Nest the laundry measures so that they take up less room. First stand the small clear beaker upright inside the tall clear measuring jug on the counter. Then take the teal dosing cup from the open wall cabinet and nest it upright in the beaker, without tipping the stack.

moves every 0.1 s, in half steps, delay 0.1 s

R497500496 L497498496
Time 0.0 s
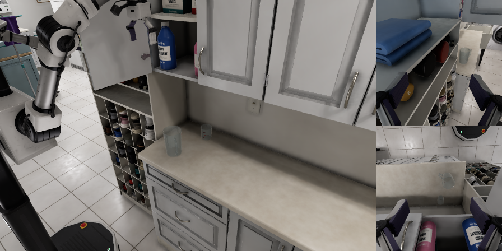C532 R459552479500600500422500562096e401536441 L328594620595523479476509403096e223555580

R505508503502500500500
R512524512504498501500
R525546524511496502500 L500498498
R537566535515494501500
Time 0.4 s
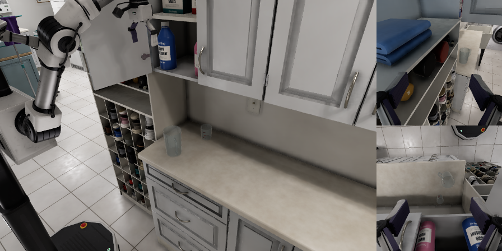C532 R461556482500600503421498561096e403537441 L328594620595522479476509403096e223555580

R545584542518494500500
R548598548520492500500
R546604550522492500500
R544604548524492497500
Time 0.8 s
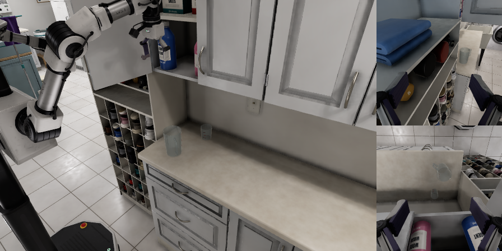C532 R471574491498599514418490556096e410541438 L328594621595523479476509403096e223555580

R542606547526494495500
R540606547526494495500
R538608548526494495500
R537608546525494493500
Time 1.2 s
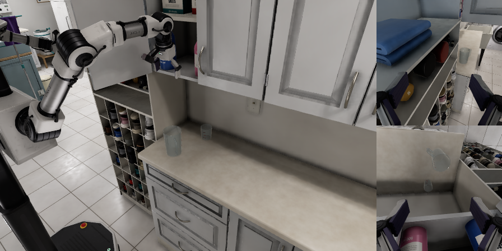C532 R479595501499596529415484551096e418547436 L328594620595523479476509403096e223555580

R537610546525494491500
R537610544523496491492
R537610544521496492500
R535610544520496490500
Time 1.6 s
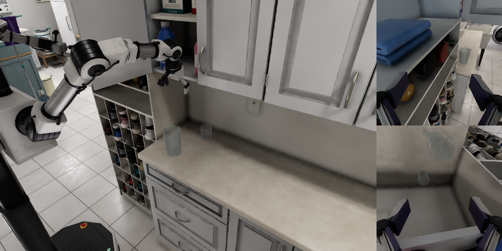C532 R487617510502590543413481545088e426555436 L328594620595523479476509403096e223555580

R535612544520498490500
R535610544518498488500
R537610544518500486500
R537608546516502487500
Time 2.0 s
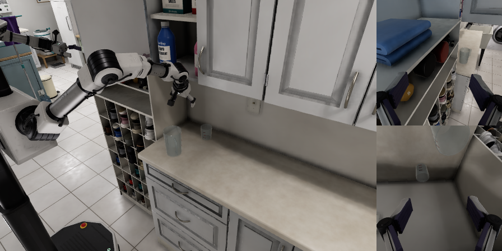C532 R494638519507585553411482541088e434564442 L328594620595523479476509403096e223555580

R539610545515504485500
R539608545515504485500
R539608545513506483500
R540606547513508481500
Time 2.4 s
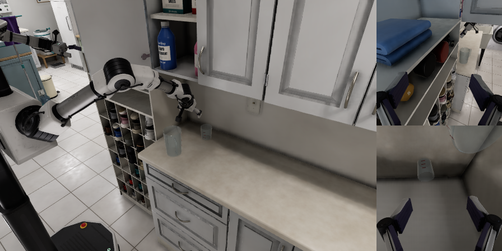C532 R502660528515579560410486541088e440575454 L328594620595523479476509403096e223555580

R540608547512510479500
R540608547510512480500
R537600544508514480500
R532592541508514480500
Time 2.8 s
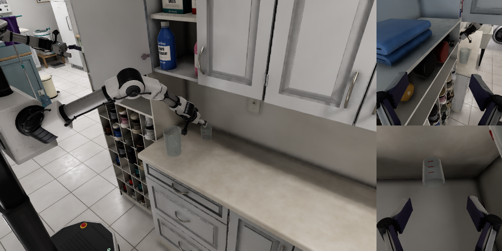C532 R510681538528572563412494547088e444591470 L328594621595523479476509403096e223555580

R523574532507512482500
R515554524506510487500
R509530515504506491500
hold
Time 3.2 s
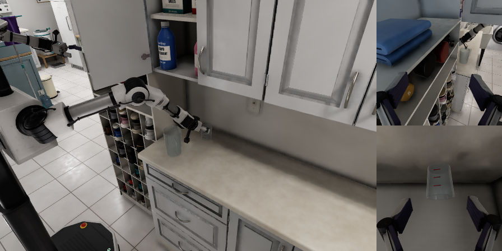C532 R514693543538568563415499552088e444602478 L328594621595523479476509403096e223555580

hold
hold
hold
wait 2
R495498497
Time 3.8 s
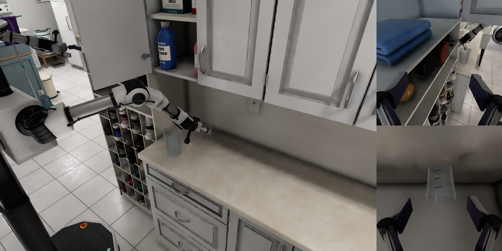C532 R514693544539567563415500552088e444603479 L328594621595523479476509403096e223555580

hold
R495496497
hold
hold
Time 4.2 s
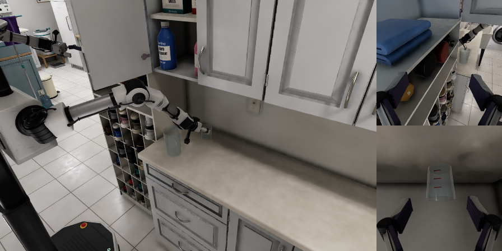C532 R514693544539567563415500552088e444602479 L328594620595523479476509403096e223555580

hold
R502508510
R509518523
R515530536
R521532543
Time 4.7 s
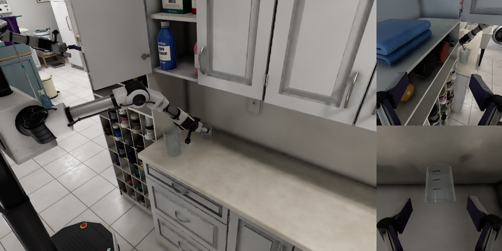C532 R515696548539567563415500552088e443608483 L328594620595523479476509403096e223555580

R523534542
R522530541
R519524533
R515518526
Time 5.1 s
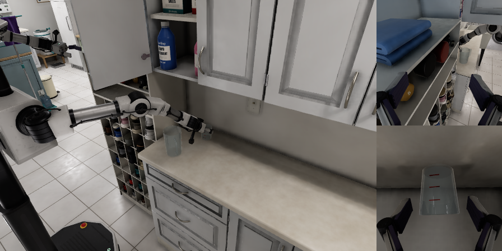C532 R520703556538567563415499552088e440624489 L328594621595523479476509403096e223555580

R507510513
R501504504
hold
R497496496502500498474
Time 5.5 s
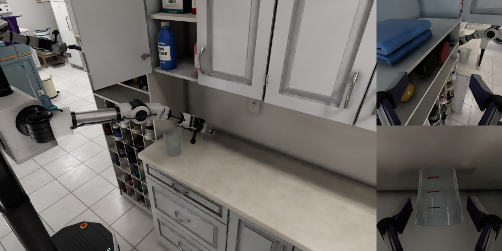C532 R522704558539567563415500552088e439631490 L328594621595523479476509403096e223555580

hold
R495496497500500500500
hold
R495498497
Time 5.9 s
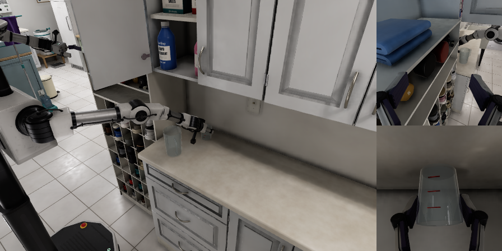C532 R522704558539567563415500552066e439631490 L328594621595523479476509403096e223555580

hold
R495498495500500500494
hold
hold
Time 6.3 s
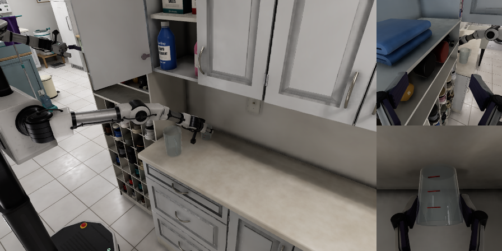C532 R522704558539567563415500552066e439631490 L328594621595523479476509403096e223555580

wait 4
R495498493
R494498491
hold
hold
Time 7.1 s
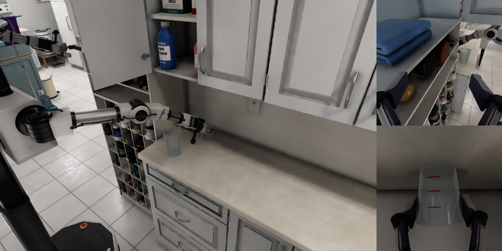C532 R522704558539567563415500552066e440630489 L328594621595522479476509403096e223555580

hold
R491484485
R486470472500498500500
R486458448500492500500
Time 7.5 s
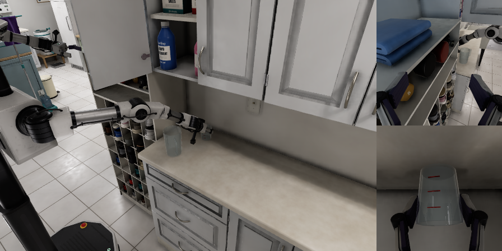C532 R521702556539567563415500552066e441624488 L328594621595523479476509403096e223555580

R485460425498484502500
R485468401500480502500
R480476388500476502500
R475486381500476500500
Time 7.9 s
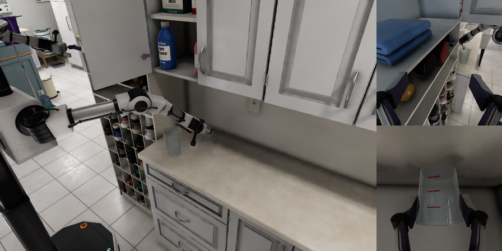C532 R518696539531567567409500542066e446610476 L328594620595522479476509403096e223555580

R472494379500478500500
R466500380500480500500
R465504383500480502500
R464508387500482502500
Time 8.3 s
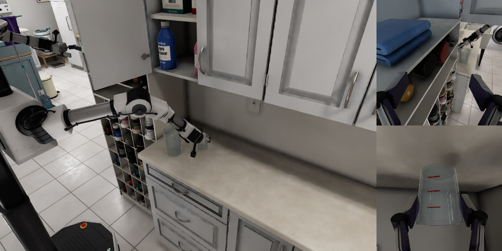C532 R513696516522567571404500530066e450603455 L328594620595522479476509403096e223555580

R465514395500484502500
R469516412500488500500
R475516434498490500500
R485518462498494500500
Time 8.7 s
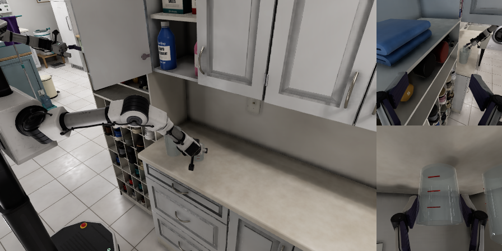C532 R507699499516566573402500522066e450604438 L328594620595523479476509403096e223555580

R493520483 L496500501
R497524494
R498522498500500500522
R498514498
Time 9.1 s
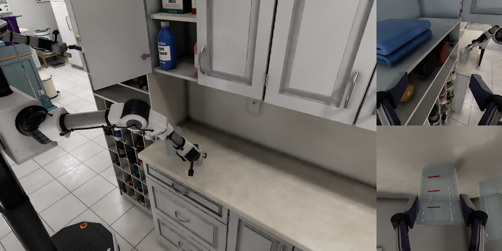C532 R506704497515567573402500520067e451607439 L328594621595523479476509403096e223555580

hold
hold
hold
R498496498
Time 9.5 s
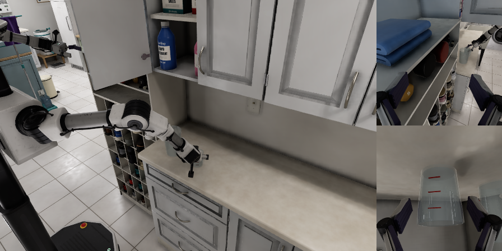C532 R506704497515567573402500520088e451607440 L328594620595523479476509403096e223555580

hold
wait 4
R498498500
R498498502
R498496502
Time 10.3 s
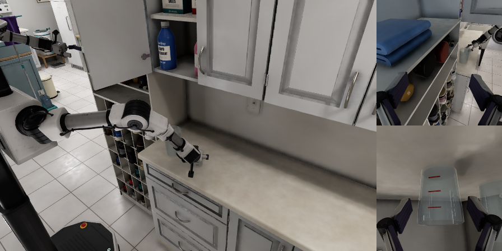C532 R506704497515567573402500520088e451607440 L328594620595523479476509403096e223555580

hold
hold
R498498498
R498496498
R498480498491496504500
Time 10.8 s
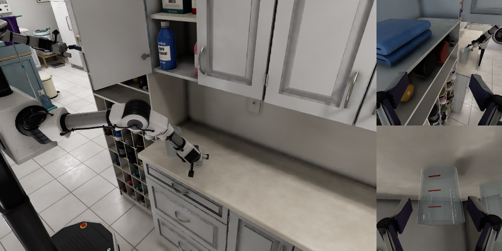C532 R506704498515567573402500520088e451607440 L328594620595523479476509403096e223555580

R500462498481494508500
R502446498470494512500
R502444498462494512495
R502448500455494511500
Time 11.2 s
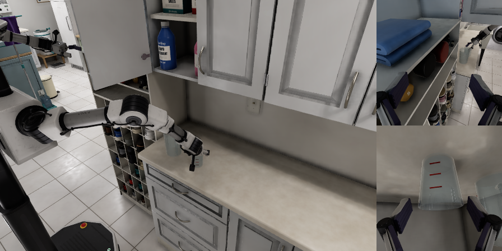C532 R507696497507579561401496517086e450600440 L328594620595523479476509403096e223555580

R502458500453496509466
R500468500451500508500
R498472500448502506460
R496476499446502504469
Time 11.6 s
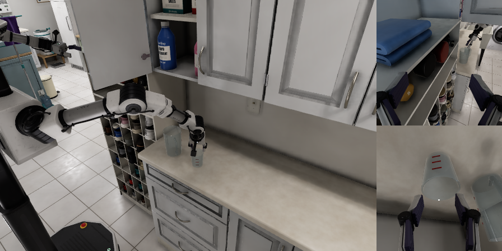C532 R507690497502594534402496517038e448593450 L328594620595523479476509403096e223555580

R493478497446504504471
R491482498454504503500
R494486499464504501500
R496492499480502500500
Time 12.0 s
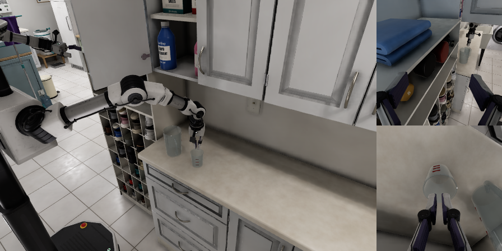C532 R507686497500600504402499520009e446592463 L328594621595523479476509403096e223555580

R495496497490500500500
R497498496
hold
hold
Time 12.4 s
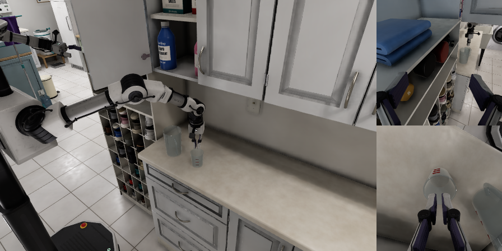C532 R507686497500600500402500520009e445592465 L328594620595523479476509403096e223555580

hold
R496514499
R496530499
R496544499
R498548498
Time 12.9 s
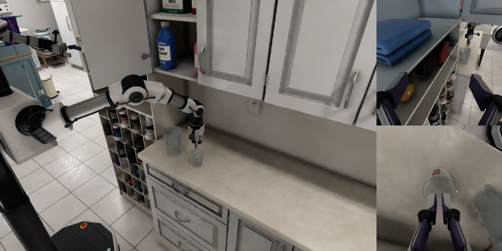C532 R506690497500600500402500520009e446596467 L328594620595523479476509403096e223555580

R498546498
R498536498502500498533
R496520499
R495506497
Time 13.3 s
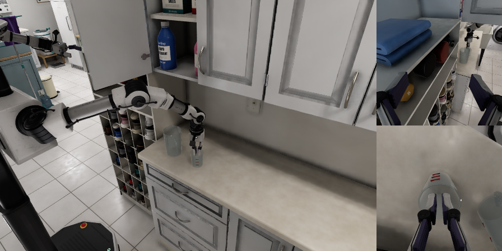C532 R506698497500600500402500520022e447600469 L328594621595523479476509403096e223555580

hold
hold
hold
R498480498
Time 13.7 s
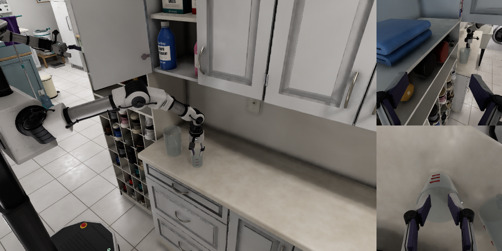C532 R506699497501600500402501520038e447600468 L328594620595523479476509403096e223555580

R496458501502500500500
R491430506509496494500
R486414513517494491500
R479398520522492488500
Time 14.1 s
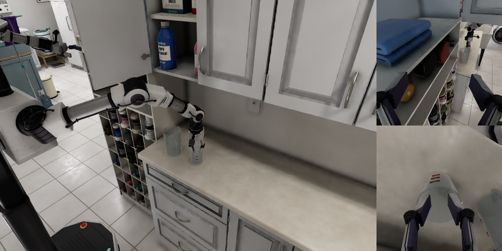C532 R506690498503600504402502519038e445590463 L329594621595523479476509403096e223555580

R473392528522490488500
R466390533520488488500
R459392539517488491500
R447400541509490494500
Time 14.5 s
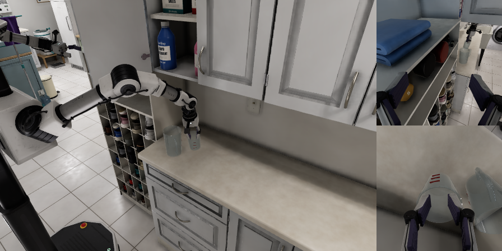C532 R501670504511598518401509513038e440574452 L328594620595523479476509403096e223555580

R435410545500490498500
R420434548489488504500
R408456551482488510500
R408484549480490512500
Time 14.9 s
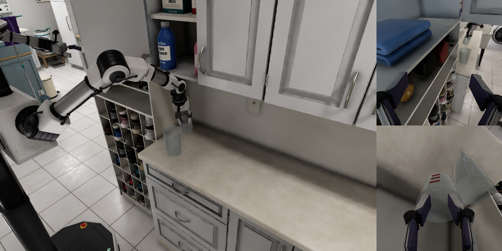C532 R488655513511598517401510505038e431562457 L328594620595523479476509403096e223555580

R421504542480492510500
R439516530483494509500
R457518521487496509500
R477512509
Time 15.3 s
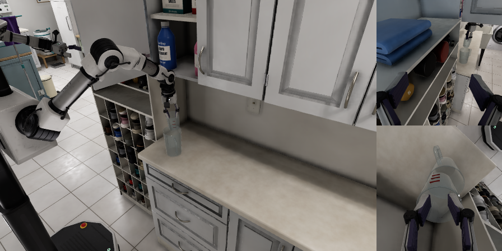C532 R474655521505600505400505500038e425559469 L328595621595523479476509403096e223555580

hold
hold
hold
hold
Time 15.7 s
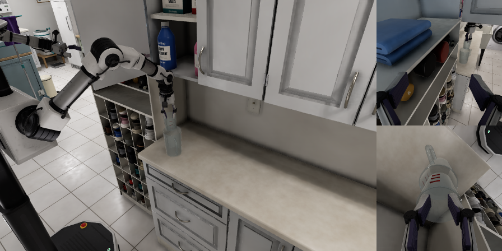C532 R472656522503600503400503499038e425559471 L328594620595523479476509403096e223555580

hold
hold
hold
R499500496
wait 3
R500516500500498500500
R501536504
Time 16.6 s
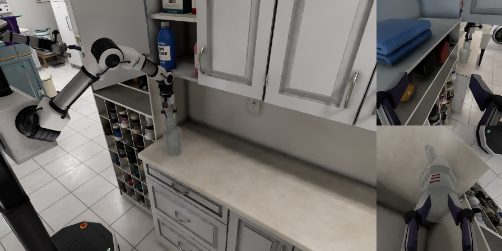C532 R472656522503600503400503499038e426560471 L328594621595523479476509403096e223555580

R503558507498498500500
R504568511496498503500
R504574509496498503500
R503572506496500503500
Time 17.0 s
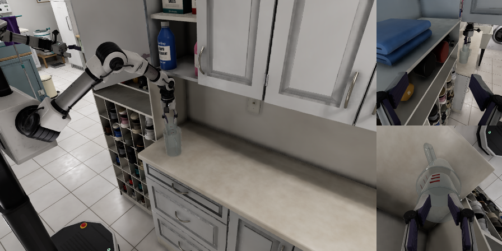C532 R473668524501600501400501497038e429568478 L328594621595523479476509403096e223555580

R502566500
R499562496
R497558496
R497556496500500500500
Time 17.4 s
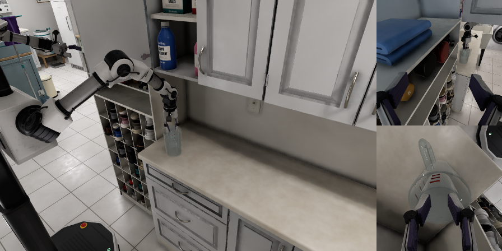C532 R474681525500600500400500498038e432576483 L328594621595522479476509403096e223555580

R500550498
R500544498
R500540498
R500536498
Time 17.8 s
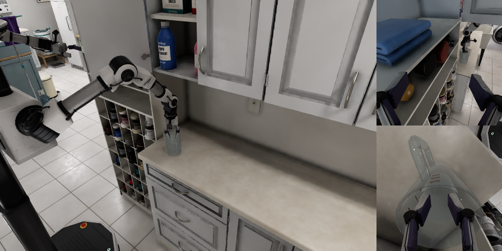C532 R474691525500600500400500498038e433582486 L328594621595523479476509403096e223555580

R497532496
R497524496
R497514496
R500504498
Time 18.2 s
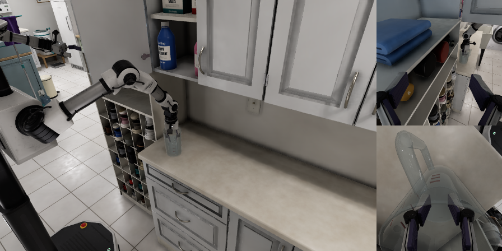C532 R473698525500600500400500498038e434585487 L328594621595523479476509403096e223555580

hold
R500498498500500500490
R499498496500500500490
R499498496500500500490
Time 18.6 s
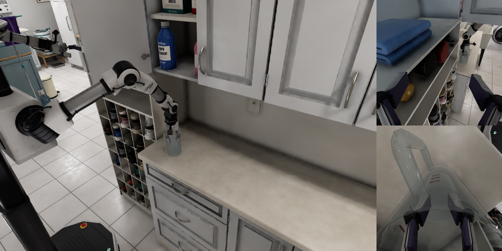C532 R474698525500600500400500498031e434586487 L328594621595522479476509403096e223555580

R499500496500500500482
hold
R498498498
R498498498
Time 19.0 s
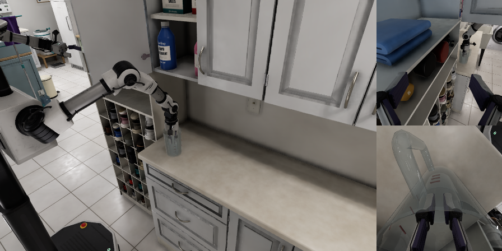C532 R474698525500600500400500498014e434586487 L328594621595522479476509403096e223555580

hold
hold
R500494498 L499494496
R500480498e501486504 L499480496e509480504
R500462498e501468504 L497462496e509462504
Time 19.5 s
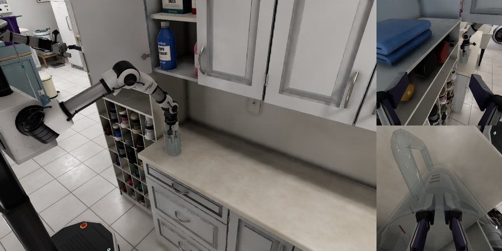C532 R473697525500600500400500498014e434585487 L328594621595522479476509403096e223554580

R499450496e501456504 L497450496e509450504
R497452496e501458504 L497452496e509452504
R497460496e501466504 L499460496e511458504
R500476498e501482506 L500476498e509474504
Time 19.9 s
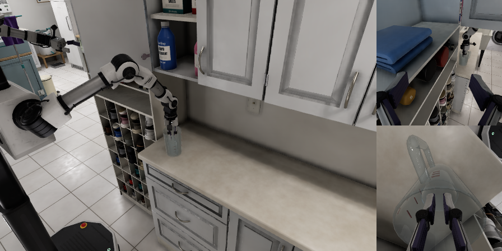C532 R473689525500600500400500498014e434575487 L328585620595522479476509403096e223545580

hold
hold
hold
hold
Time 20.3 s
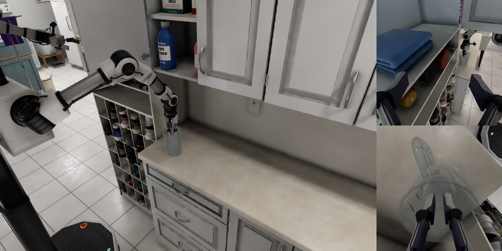C532 R474687525500600500400500498014e434575487 L328584621595523479476509403096e223544580

hold
R497478496
R500458498502500500500
R500430498
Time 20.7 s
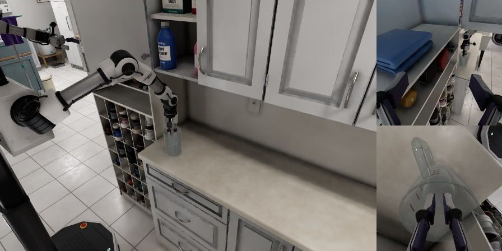C532 R473685524500600500400500497014e434572486 L328583621595522479476509403096e223544580

R497414494504502497500
R496396491513514491500
R498384488522528486500
R501378485529536484500
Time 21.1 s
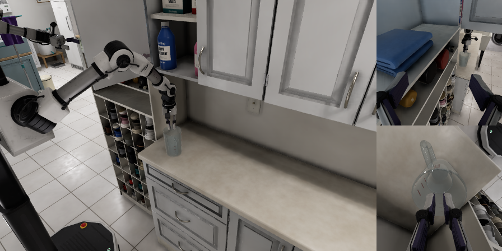C532 R473668524504600506400504503014e431557475 L328584621595522479476509403096e223544580

R503376483529540484494
R505376485530540486500
R505376485528540486486
R506376487526542489500
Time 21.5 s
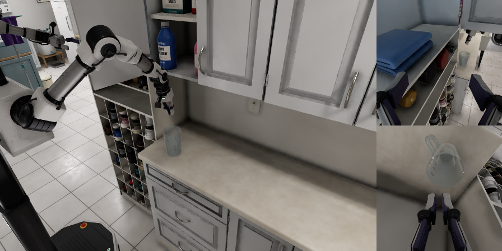C532 R474644521519596523406511531002e425543456 L328583620595522479476509403096e223544580

R508374486526544489500
R509376486524546489500
R512376488524546487500
R519378494526550487500 L497498496
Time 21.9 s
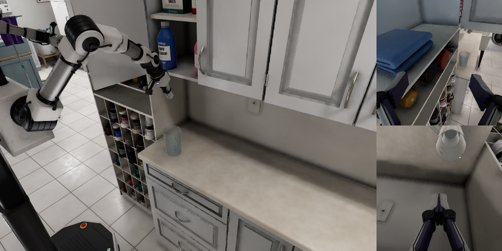C532 R476619519534589531420510559000e416534443 L328583621595522479476509403096e223544580

R527382505526552487500
R541402521526552487500
R549426533524548485500
R548456536518536488500
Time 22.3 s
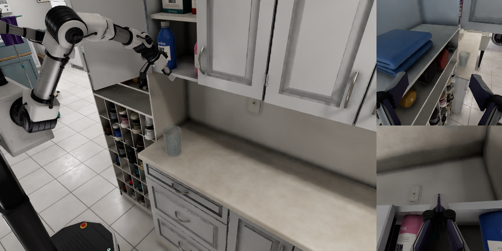C532 R482598521553579531445504584000e408529446 L328583620595522479476509403096e223544580

R536478530513524491500
R519492515507512495500
hold
R499498494
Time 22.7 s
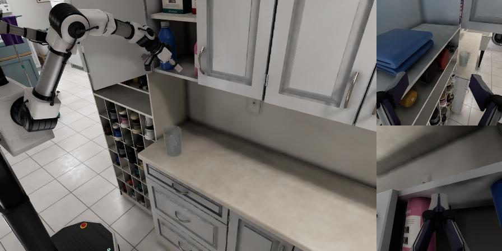C532 R488594527561574528459500591000e407529452 L328584621595523479476509403096e223544580

hold
R500500498
R507500505
R521502514
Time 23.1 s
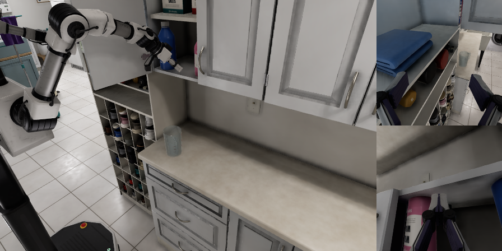C532 R488594526561574528458500591000e408529453 L328583620595522479476509403096e223544580

R535504524500502500500
R545506530
R545506532
R542504526
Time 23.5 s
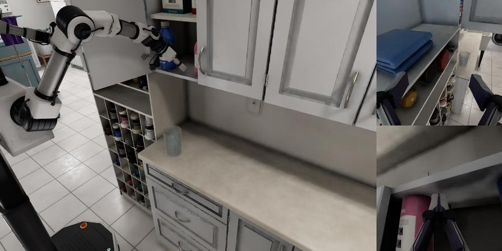C532 R495595531561574527459500591000e412533461 L328583621595523479476509403096e223544580

R538502517
R533500502502500500500
R528500488
R525498481
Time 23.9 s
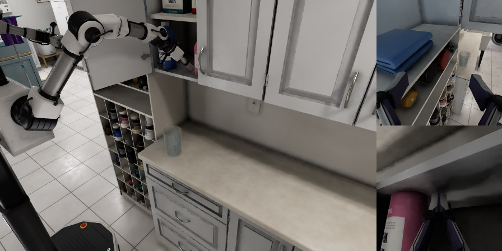C532 R503596535561575527459500591000e416537464 L328583621595522479476509403096e223544580

R522498479
R521498480
R521500480
R521500480
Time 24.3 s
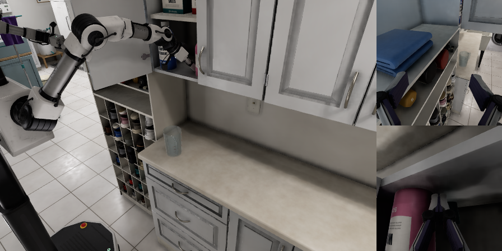C532 R507596531561574528459499591000e418539462 L328583621595522479476509403096e223544580

R521498480
R519498480
R513498483
R506500489
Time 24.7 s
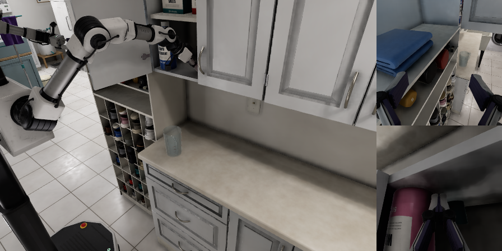C532 R511596528561574528459499591000e421540460 L328583621595523479476509403096e223544580

hold
hold
R498498498
R498498500
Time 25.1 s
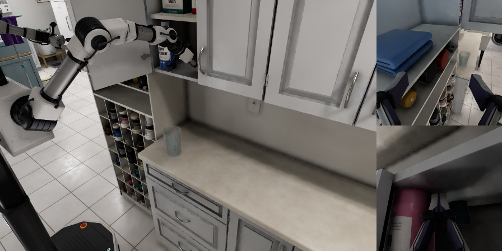C532 R512596527561574528459500591000e421540460 L328583621595522479476509403096e223544580

R494494511501500496500
R492492524505500493500
R489488539506502489500
R495486546506502487526
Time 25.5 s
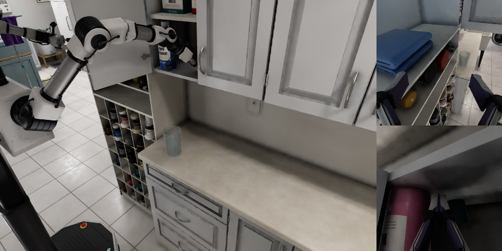C532 R511595531563572529459499591000e419540463 L328583620595523479476509403096e223544580

R503486548506500487500
R517486544506500487540
R524488540508500486540
R526486538507502484540
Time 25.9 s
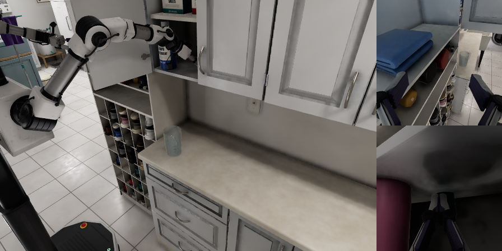C532 R513593540570565530460500592000e419542471 L328583621595522479476509403096e223544580

R521488533506500487540
R516490528504500489540
R509494515503500493540
R503496504502500498531
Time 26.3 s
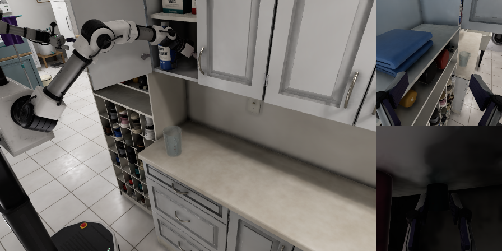C532 R517591547574559532461500592046e419545477 L328583621595523479476509403096e223544580

hold
hold
R497500496
hold
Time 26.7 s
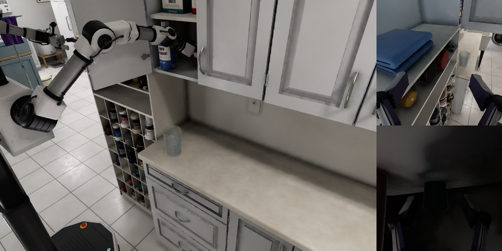C532 R518591547575558532461500592073e419545477 L328583621595522479476509403096e223544580

hold
R516500499
R533502500
R547506503
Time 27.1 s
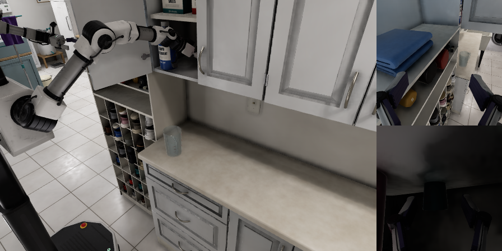C532 R519591548575558532461500592073e421547478 L328583621595522479476509403096e223544580

R550508507
R547506509
R541502510
R535498512
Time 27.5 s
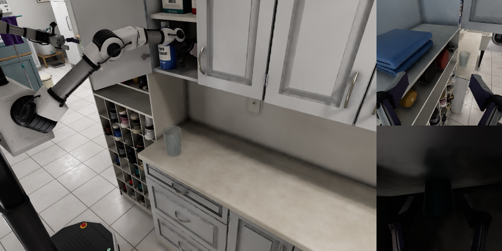C532 R529592550574559532461500592073e427558484 L328583621595523479476509403096e223544580

R531498510
R517500505
hold
hold
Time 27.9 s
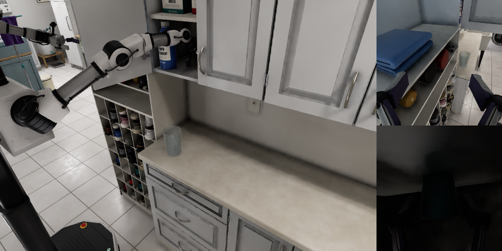C532 R534592552574559532461500592073e430566488 L328583621595523479476509403096e223544580

R495498495500500500479
hold
hold
hold
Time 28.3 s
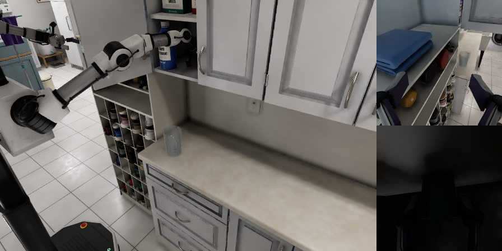C532 R534592552574559532461500592058e430566488 L328583620595522479476509403096e223544580

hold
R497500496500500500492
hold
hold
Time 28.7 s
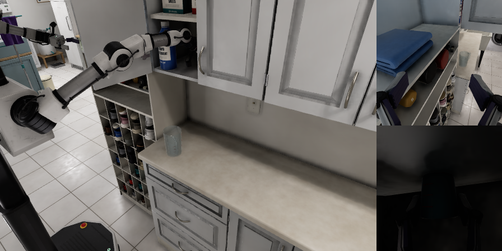C532 R534592552574559532460500592058e430566488 L328583621595522479476509403096e223544580

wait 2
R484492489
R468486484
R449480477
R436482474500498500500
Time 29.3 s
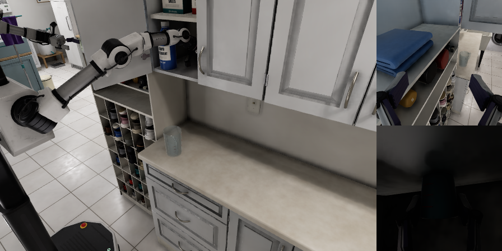C532 R531591551575558532460500592058e426557484 L329584621595523479476509403096e223544580

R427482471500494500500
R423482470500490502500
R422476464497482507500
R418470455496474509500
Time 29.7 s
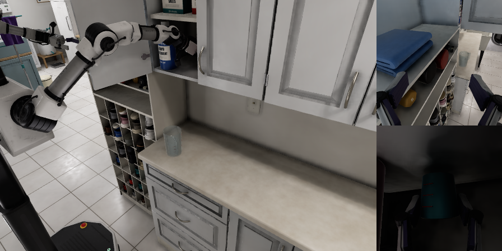C532 R517587546573558536456500590059e419542472 L328583621595522479476509403096e223544580

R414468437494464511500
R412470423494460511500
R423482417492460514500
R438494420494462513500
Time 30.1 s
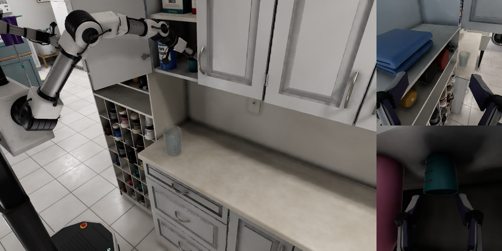C532 R501582535560563549437500578059e413533449 L328583621595522478476509403096e223544580

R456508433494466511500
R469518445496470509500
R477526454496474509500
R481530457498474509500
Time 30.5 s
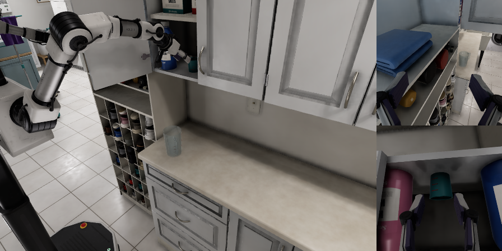C532 R492583523545568558422498562050e416535432 L328583620595523479476509403096e223544580

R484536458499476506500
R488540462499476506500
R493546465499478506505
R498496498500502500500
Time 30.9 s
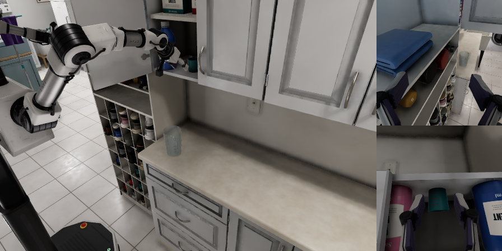C532 R490591515532570564413495548050e421543421 L328583620595522479476509403096e223544580

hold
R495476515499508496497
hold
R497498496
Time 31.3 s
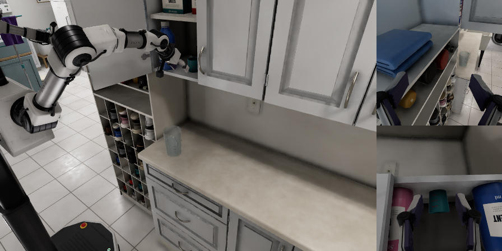C532 R490590517534570563414496551052e419540424 L328584621595523479476509403096e223544580

R501500494500500500507
R505500503498506502500
R510502520493514503518
R514504542487524507500
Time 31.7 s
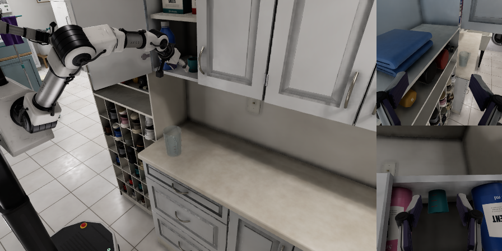C532 R491590517534571562415495552062e419539427 L328583620595523479476509403096e223544580

R520506559483532507500
R521506565483534507500
R524506561483532505500
R526506548489524504500
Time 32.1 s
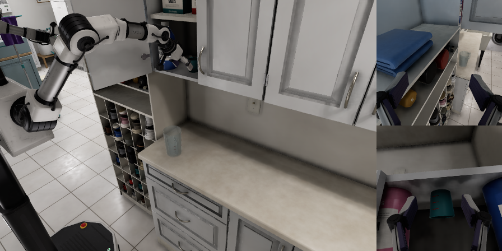C532 R495591528541579546427498569073e417535451 L328584621595523479476509403096e223544580

R529508535
R534508528
R535510524
R531508524
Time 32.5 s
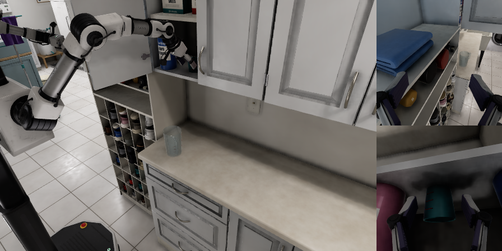C532 R501593536543581539433499574073e419540463 L328583621595522479476509403096e223544580

R527508523
R518504517
hold
hold
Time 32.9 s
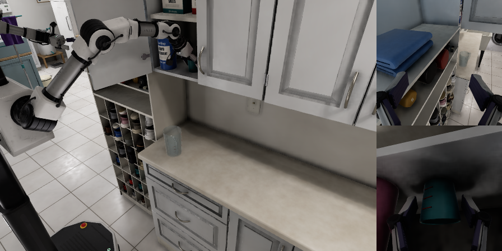C532 R506595541543581539433500574073e422544469 L328584621595523479476509403096e223544580

R497496493502500500478
R497498494
R499500496500500500500
hold
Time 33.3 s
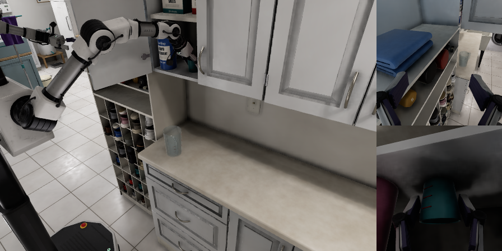C532 R506594540543581540433499574056e422543468 L328583620595522479476509403096e223544580

hold
R500500498500500500493
hold
R498500498500500500504
hold
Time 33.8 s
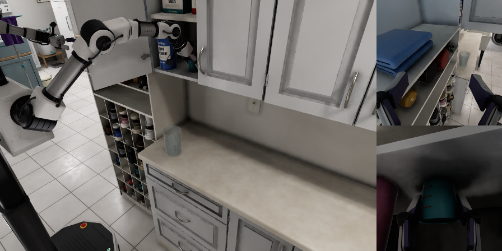C532 R506594541543581540433499574056e422543468 L328583621595523479476509403096e223544580

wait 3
R489490486
R477480474
R461470459
R451468448500498500500
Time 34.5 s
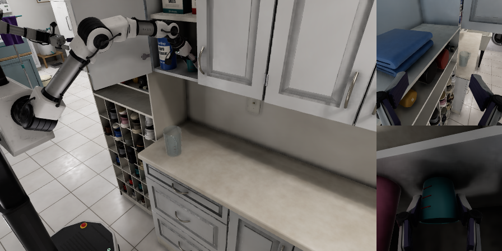C532 R502592537544581540433500574056e419539463 L328584621595523479476509403096e223544580

R446468433500490502500
R448472422498480502500
R457488417499476504500
R466506419499474504500
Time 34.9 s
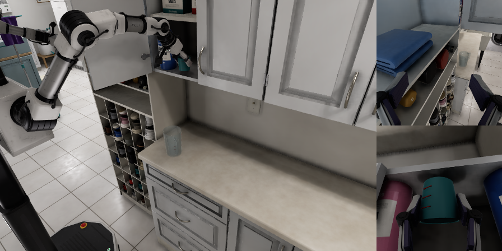C532 R492587524539581544426499567056e415534444 L328583620595522479476509403096e223544580

R476532427499474504500
R481550436498476502500
R492566449498478502500
R498574460498478502500
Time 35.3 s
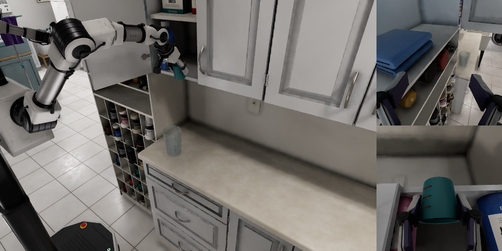C532 R489595511530581550416498554056e419539427 L328583620595523479476509403096e223544580

R508588468500480502500
R515602473500480502500
R520614478500480502500
R525618481500482500500
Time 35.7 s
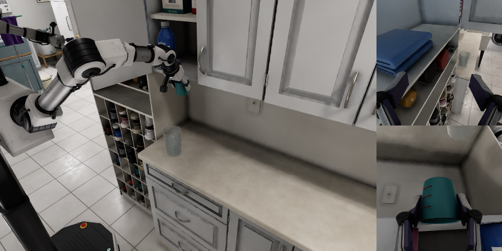C532 R492614506521581554409496541056e429552420 L328583620595523479476509403096e223544580

R526620485502486500500
R526620487502488500500
R524620487502490500500
R522620488502492498500
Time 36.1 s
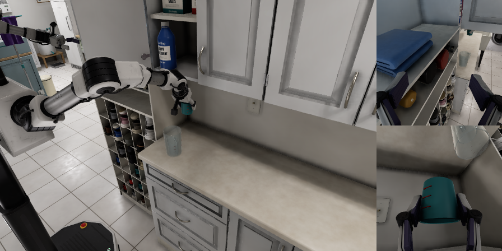C532 R497639504515581557405495532056e437564421 L328583620595523479476509403096e223544580

R520622486502494498500
R519622484502496498500
R517622482500498498500
R513622481
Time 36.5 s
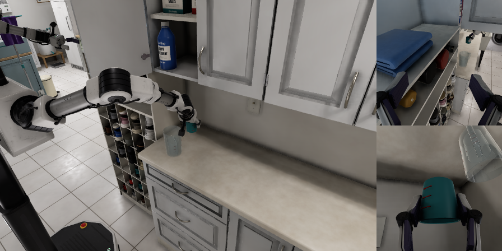C532 R502663501514580558404496528056e444575428 L328583620595523479476509403096e223544580

R508622480497500496500
R506622478497502496500
R504618481497504496500
R502616481499506496500
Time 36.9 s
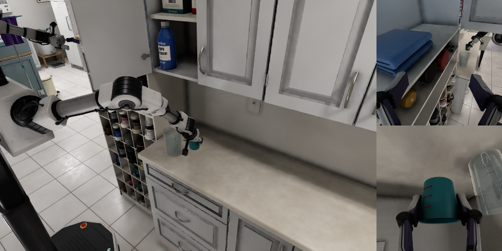C532 R503687497515581557404497529056e449586437 L328583620595523479476509403096e223544580

R499598486499506494500
R498578490
R497552496
R498538498500502498500
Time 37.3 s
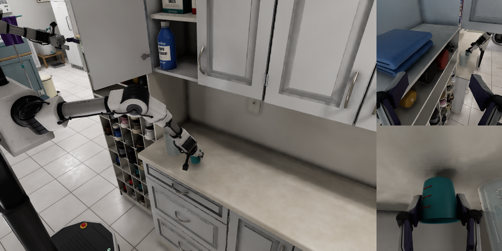C532 R504704495518581556405499531056e451596446 L329583620595523479476509403096e223544580

R498528500
R496524499
R496514499
hold
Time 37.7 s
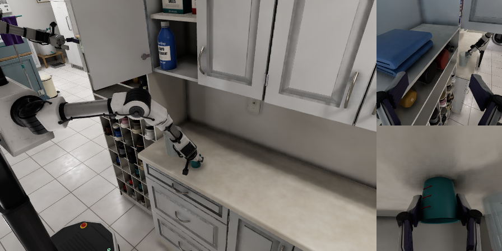C532 R504709495519581556405500532056e451600449 L328583620595523479476509403096e223544580

hold
R498500498500500500517
hold
hold
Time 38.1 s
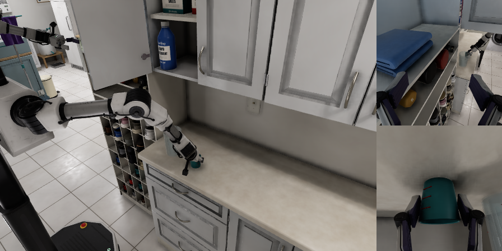C532 R504709495519581556405500532073e451601449 L328583620595523479476509403096e223544580

R498496500
R498494498
R497480494496498503500
R498464488491496508500
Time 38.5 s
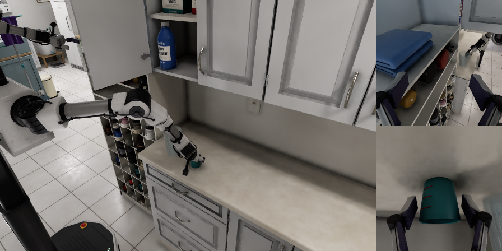C532 R504708495518581556405499532073e451600448 L328583620595523479476509403096e223544580

R500446488484494511500
R500440490476494515486
R501444496471496516500
R502456500464498515466
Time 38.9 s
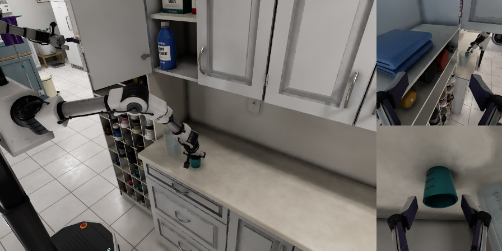C532 R504698493509589545404495528060e450592447 L328583620595523479476509403096e223544580

R503468504460500512500
R501474506457500508471
R498480509456502506500
R495484507456504506482
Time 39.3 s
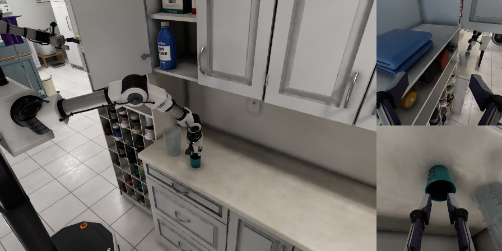C532 R505693494502598520405496530018e449588458 L329583621595523479476509403096e223544580

R495488507464504505500
R495490505472502503500
R494494503484502501500
R496496499
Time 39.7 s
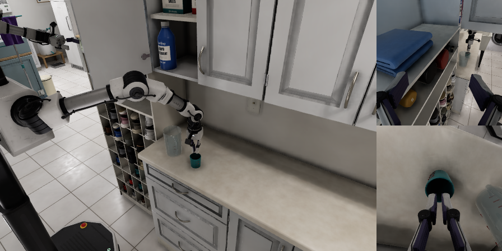C532 R504692496500600501405500532008e447590467 L328583621595523479476509403096e223544580

R497498496
hold
hold
R498512498
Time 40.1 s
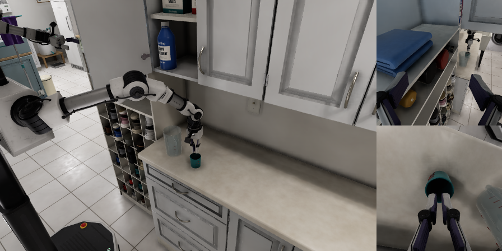C532 R504691495500600500405500533008e447590467 L328583620595523479476509403096e223544580

R498528498
R498542498
R500542500
R498538498500498500500
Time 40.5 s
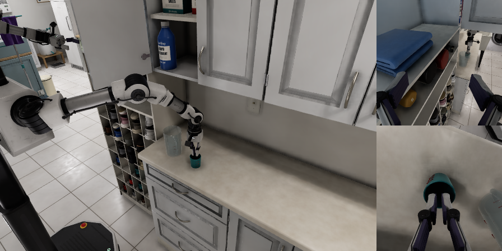C532 R504699496500600500405500533008e447595470 L328583621595523479476509403096e223544580

R498530498500498500524
R498516498
R498504498
hold
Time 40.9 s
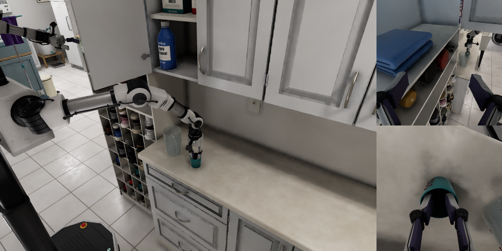C532 R504703496500600500405500532028e447599471 L328583620595523479476509403096e223544580

hold
hold
R498480498
R498460498
R493432503504498497500
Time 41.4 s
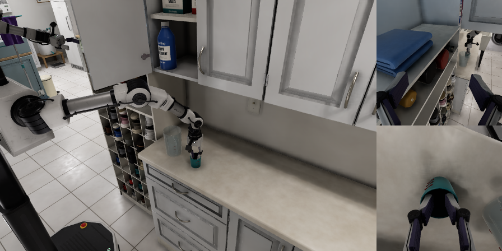C532 R504701496500600500405500532029e447596470 L328583621595523479476509403096e223544580

R485414509505494495500
R477396519507492495500
R472390524507490495500
R465388531507490495500
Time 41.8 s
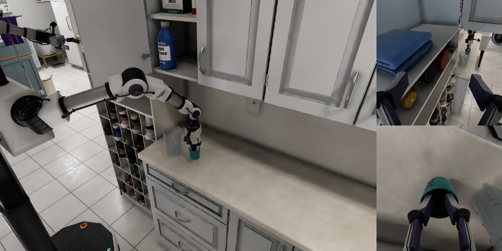C532 R502685498503600504404502528029e445579464 L328583620595523479476509403096e223544580

R458392535505490495500
R447400543504492497500
R438412549502492498500
R426432559498490500500
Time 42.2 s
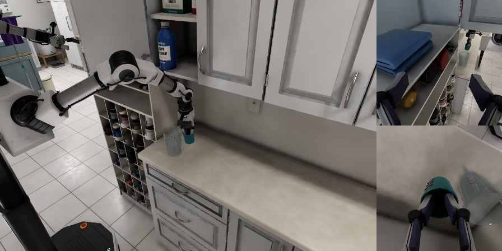C532 R494665506506600507403505522029e439563461 L328583620595523479476509403096e223544580

R417454565496490503500
R419482565495492505500
R430502558495494507500
R448514547495496507500
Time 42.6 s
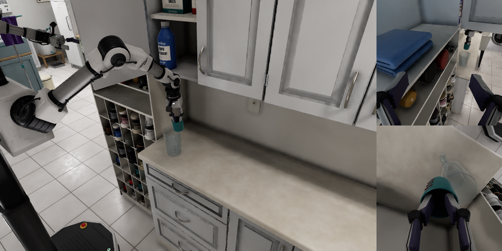C532 R479657518506600505401505516029e431556471 L328583621595523479476509403096e223544580

R465514531497496505500
R482508514
hold
R497500496
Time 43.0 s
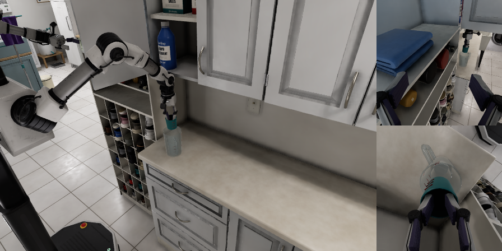C532 R473660524503600503401503514029e429556477 L328583621595523479476509403096e223544580

hold
hold
hold
R500516500
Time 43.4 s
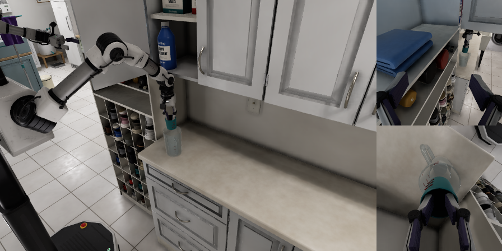C532 R473660524503600503401502514029e429556477 L328583621595522479476509403096e223544580

R500536498498500502500
R500558498496500503500
R500566500496500503500
R500572502496500503500
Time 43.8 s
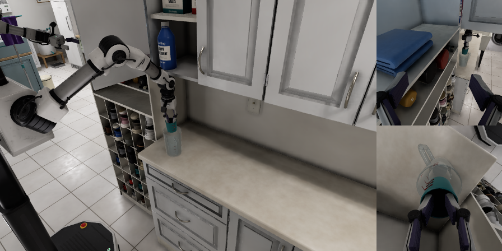C532 R473668524501600501401501514029e431562481 L328583621595523479476509403096e223544580

R500570500
R500566498
R497560496
R497556496
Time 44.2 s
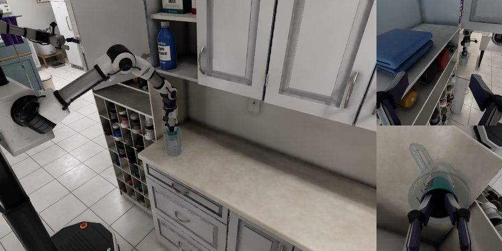C532 R474681525500600500401500514029e434572486 L328583621595523479476509403096e223544580

R500552498
R500548498500502500500
R500544498
R500538498
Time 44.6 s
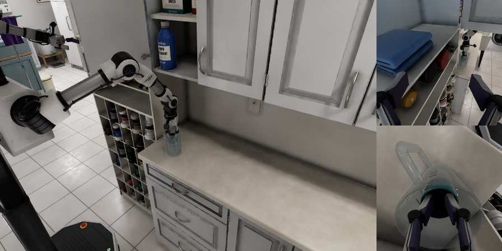C532 R473692525500600500401500515029e435579489 L328583621595523479476509403096e223544580

R499534496
R497530496
R497526496
R498516498
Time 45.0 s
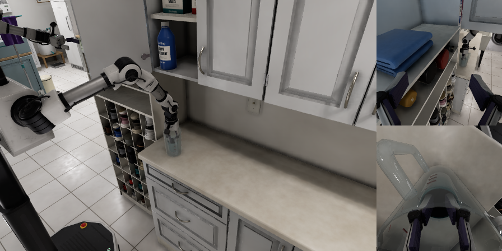C532 R473699525500600500401500515029e436584491 L328583621595523479476509403096e223544580

R500504498
hold
R499498496500500500490
R497498496500500500490
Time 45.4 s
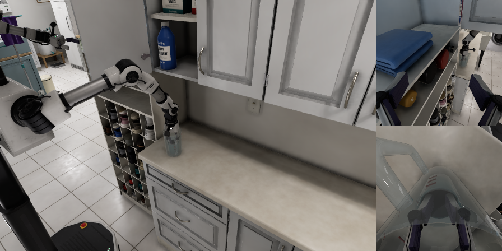C532 R473700525500600500401500515029e436585491 L328583621595522479476509403096e223544580

R500498498500500500490
R500498498502500500485
hold
hold
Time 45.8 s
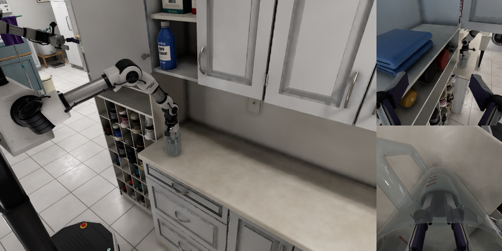C532 R473700525500600500401500515007e436585491 L328583621595522479476509403096e223544580

hold
hold
R498482498
R498464498
R500442498
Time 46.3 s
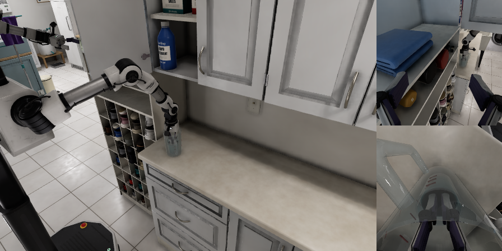C532 R473697525500600501401500515007e436582490 L328583621595523479476509403096e223544580

R499430496
R500420498500498500500
R497416496
R497412494500498498500
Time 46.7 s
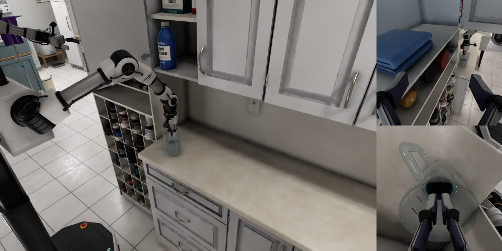C532 R473683525501600501401500514007e434572486 L328583621595522479476509403096e223544580

R498408488503500495500
R495410464513502485500
R490414439524502477527
R482420418532500473500
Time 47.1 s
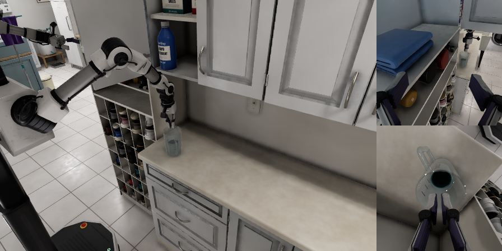C532 R473666519510599509402508515010e432556470 L328584621595522478476509403096e223544580

R479426414532498475540
R478438421531498480536
R481450434527498482532
R485466452522500486500
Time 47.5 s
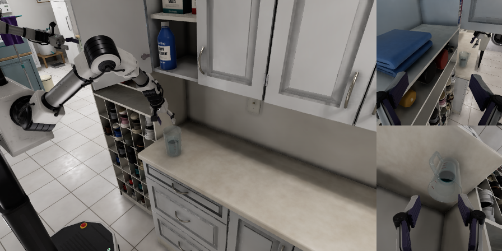C532 R469653504524592530403520517078e433554431 L328583620595522479476509403096e223544580

R490478467516500489500
R495488483509502492500
hold
hold
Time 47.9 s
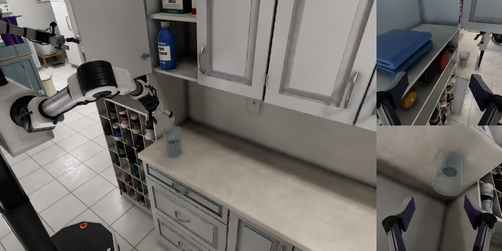C532 R467650500529588537405524519080e434562415 L328583620595523479476509403096e224544580

hold
hold
hold
R497498494
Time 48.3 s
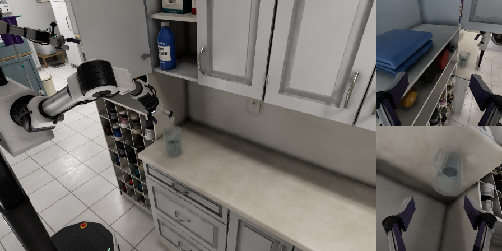C532 R467650500529588537405524519080e434562415 L328583621595523479476509403096e223544580

R497498494
hold
hold
hold
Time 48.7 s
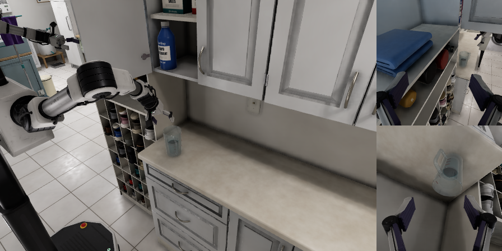C532 R467650500529588537405524519080e434562414 L328583620595523479476509403096e223544580

hold
hold
hold
hold
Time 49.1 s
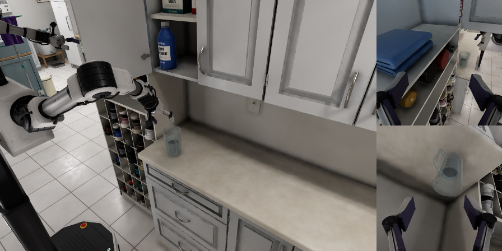C532 R467650500529588537405524519080e434562414 L328583620595523479476509403096e223544580

hold
hold
hold
hold
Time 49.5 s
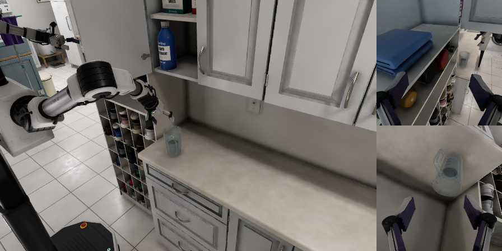C532 R467650500529588537405524519080e434562414 L328583620595523479476509403096e223544580

done
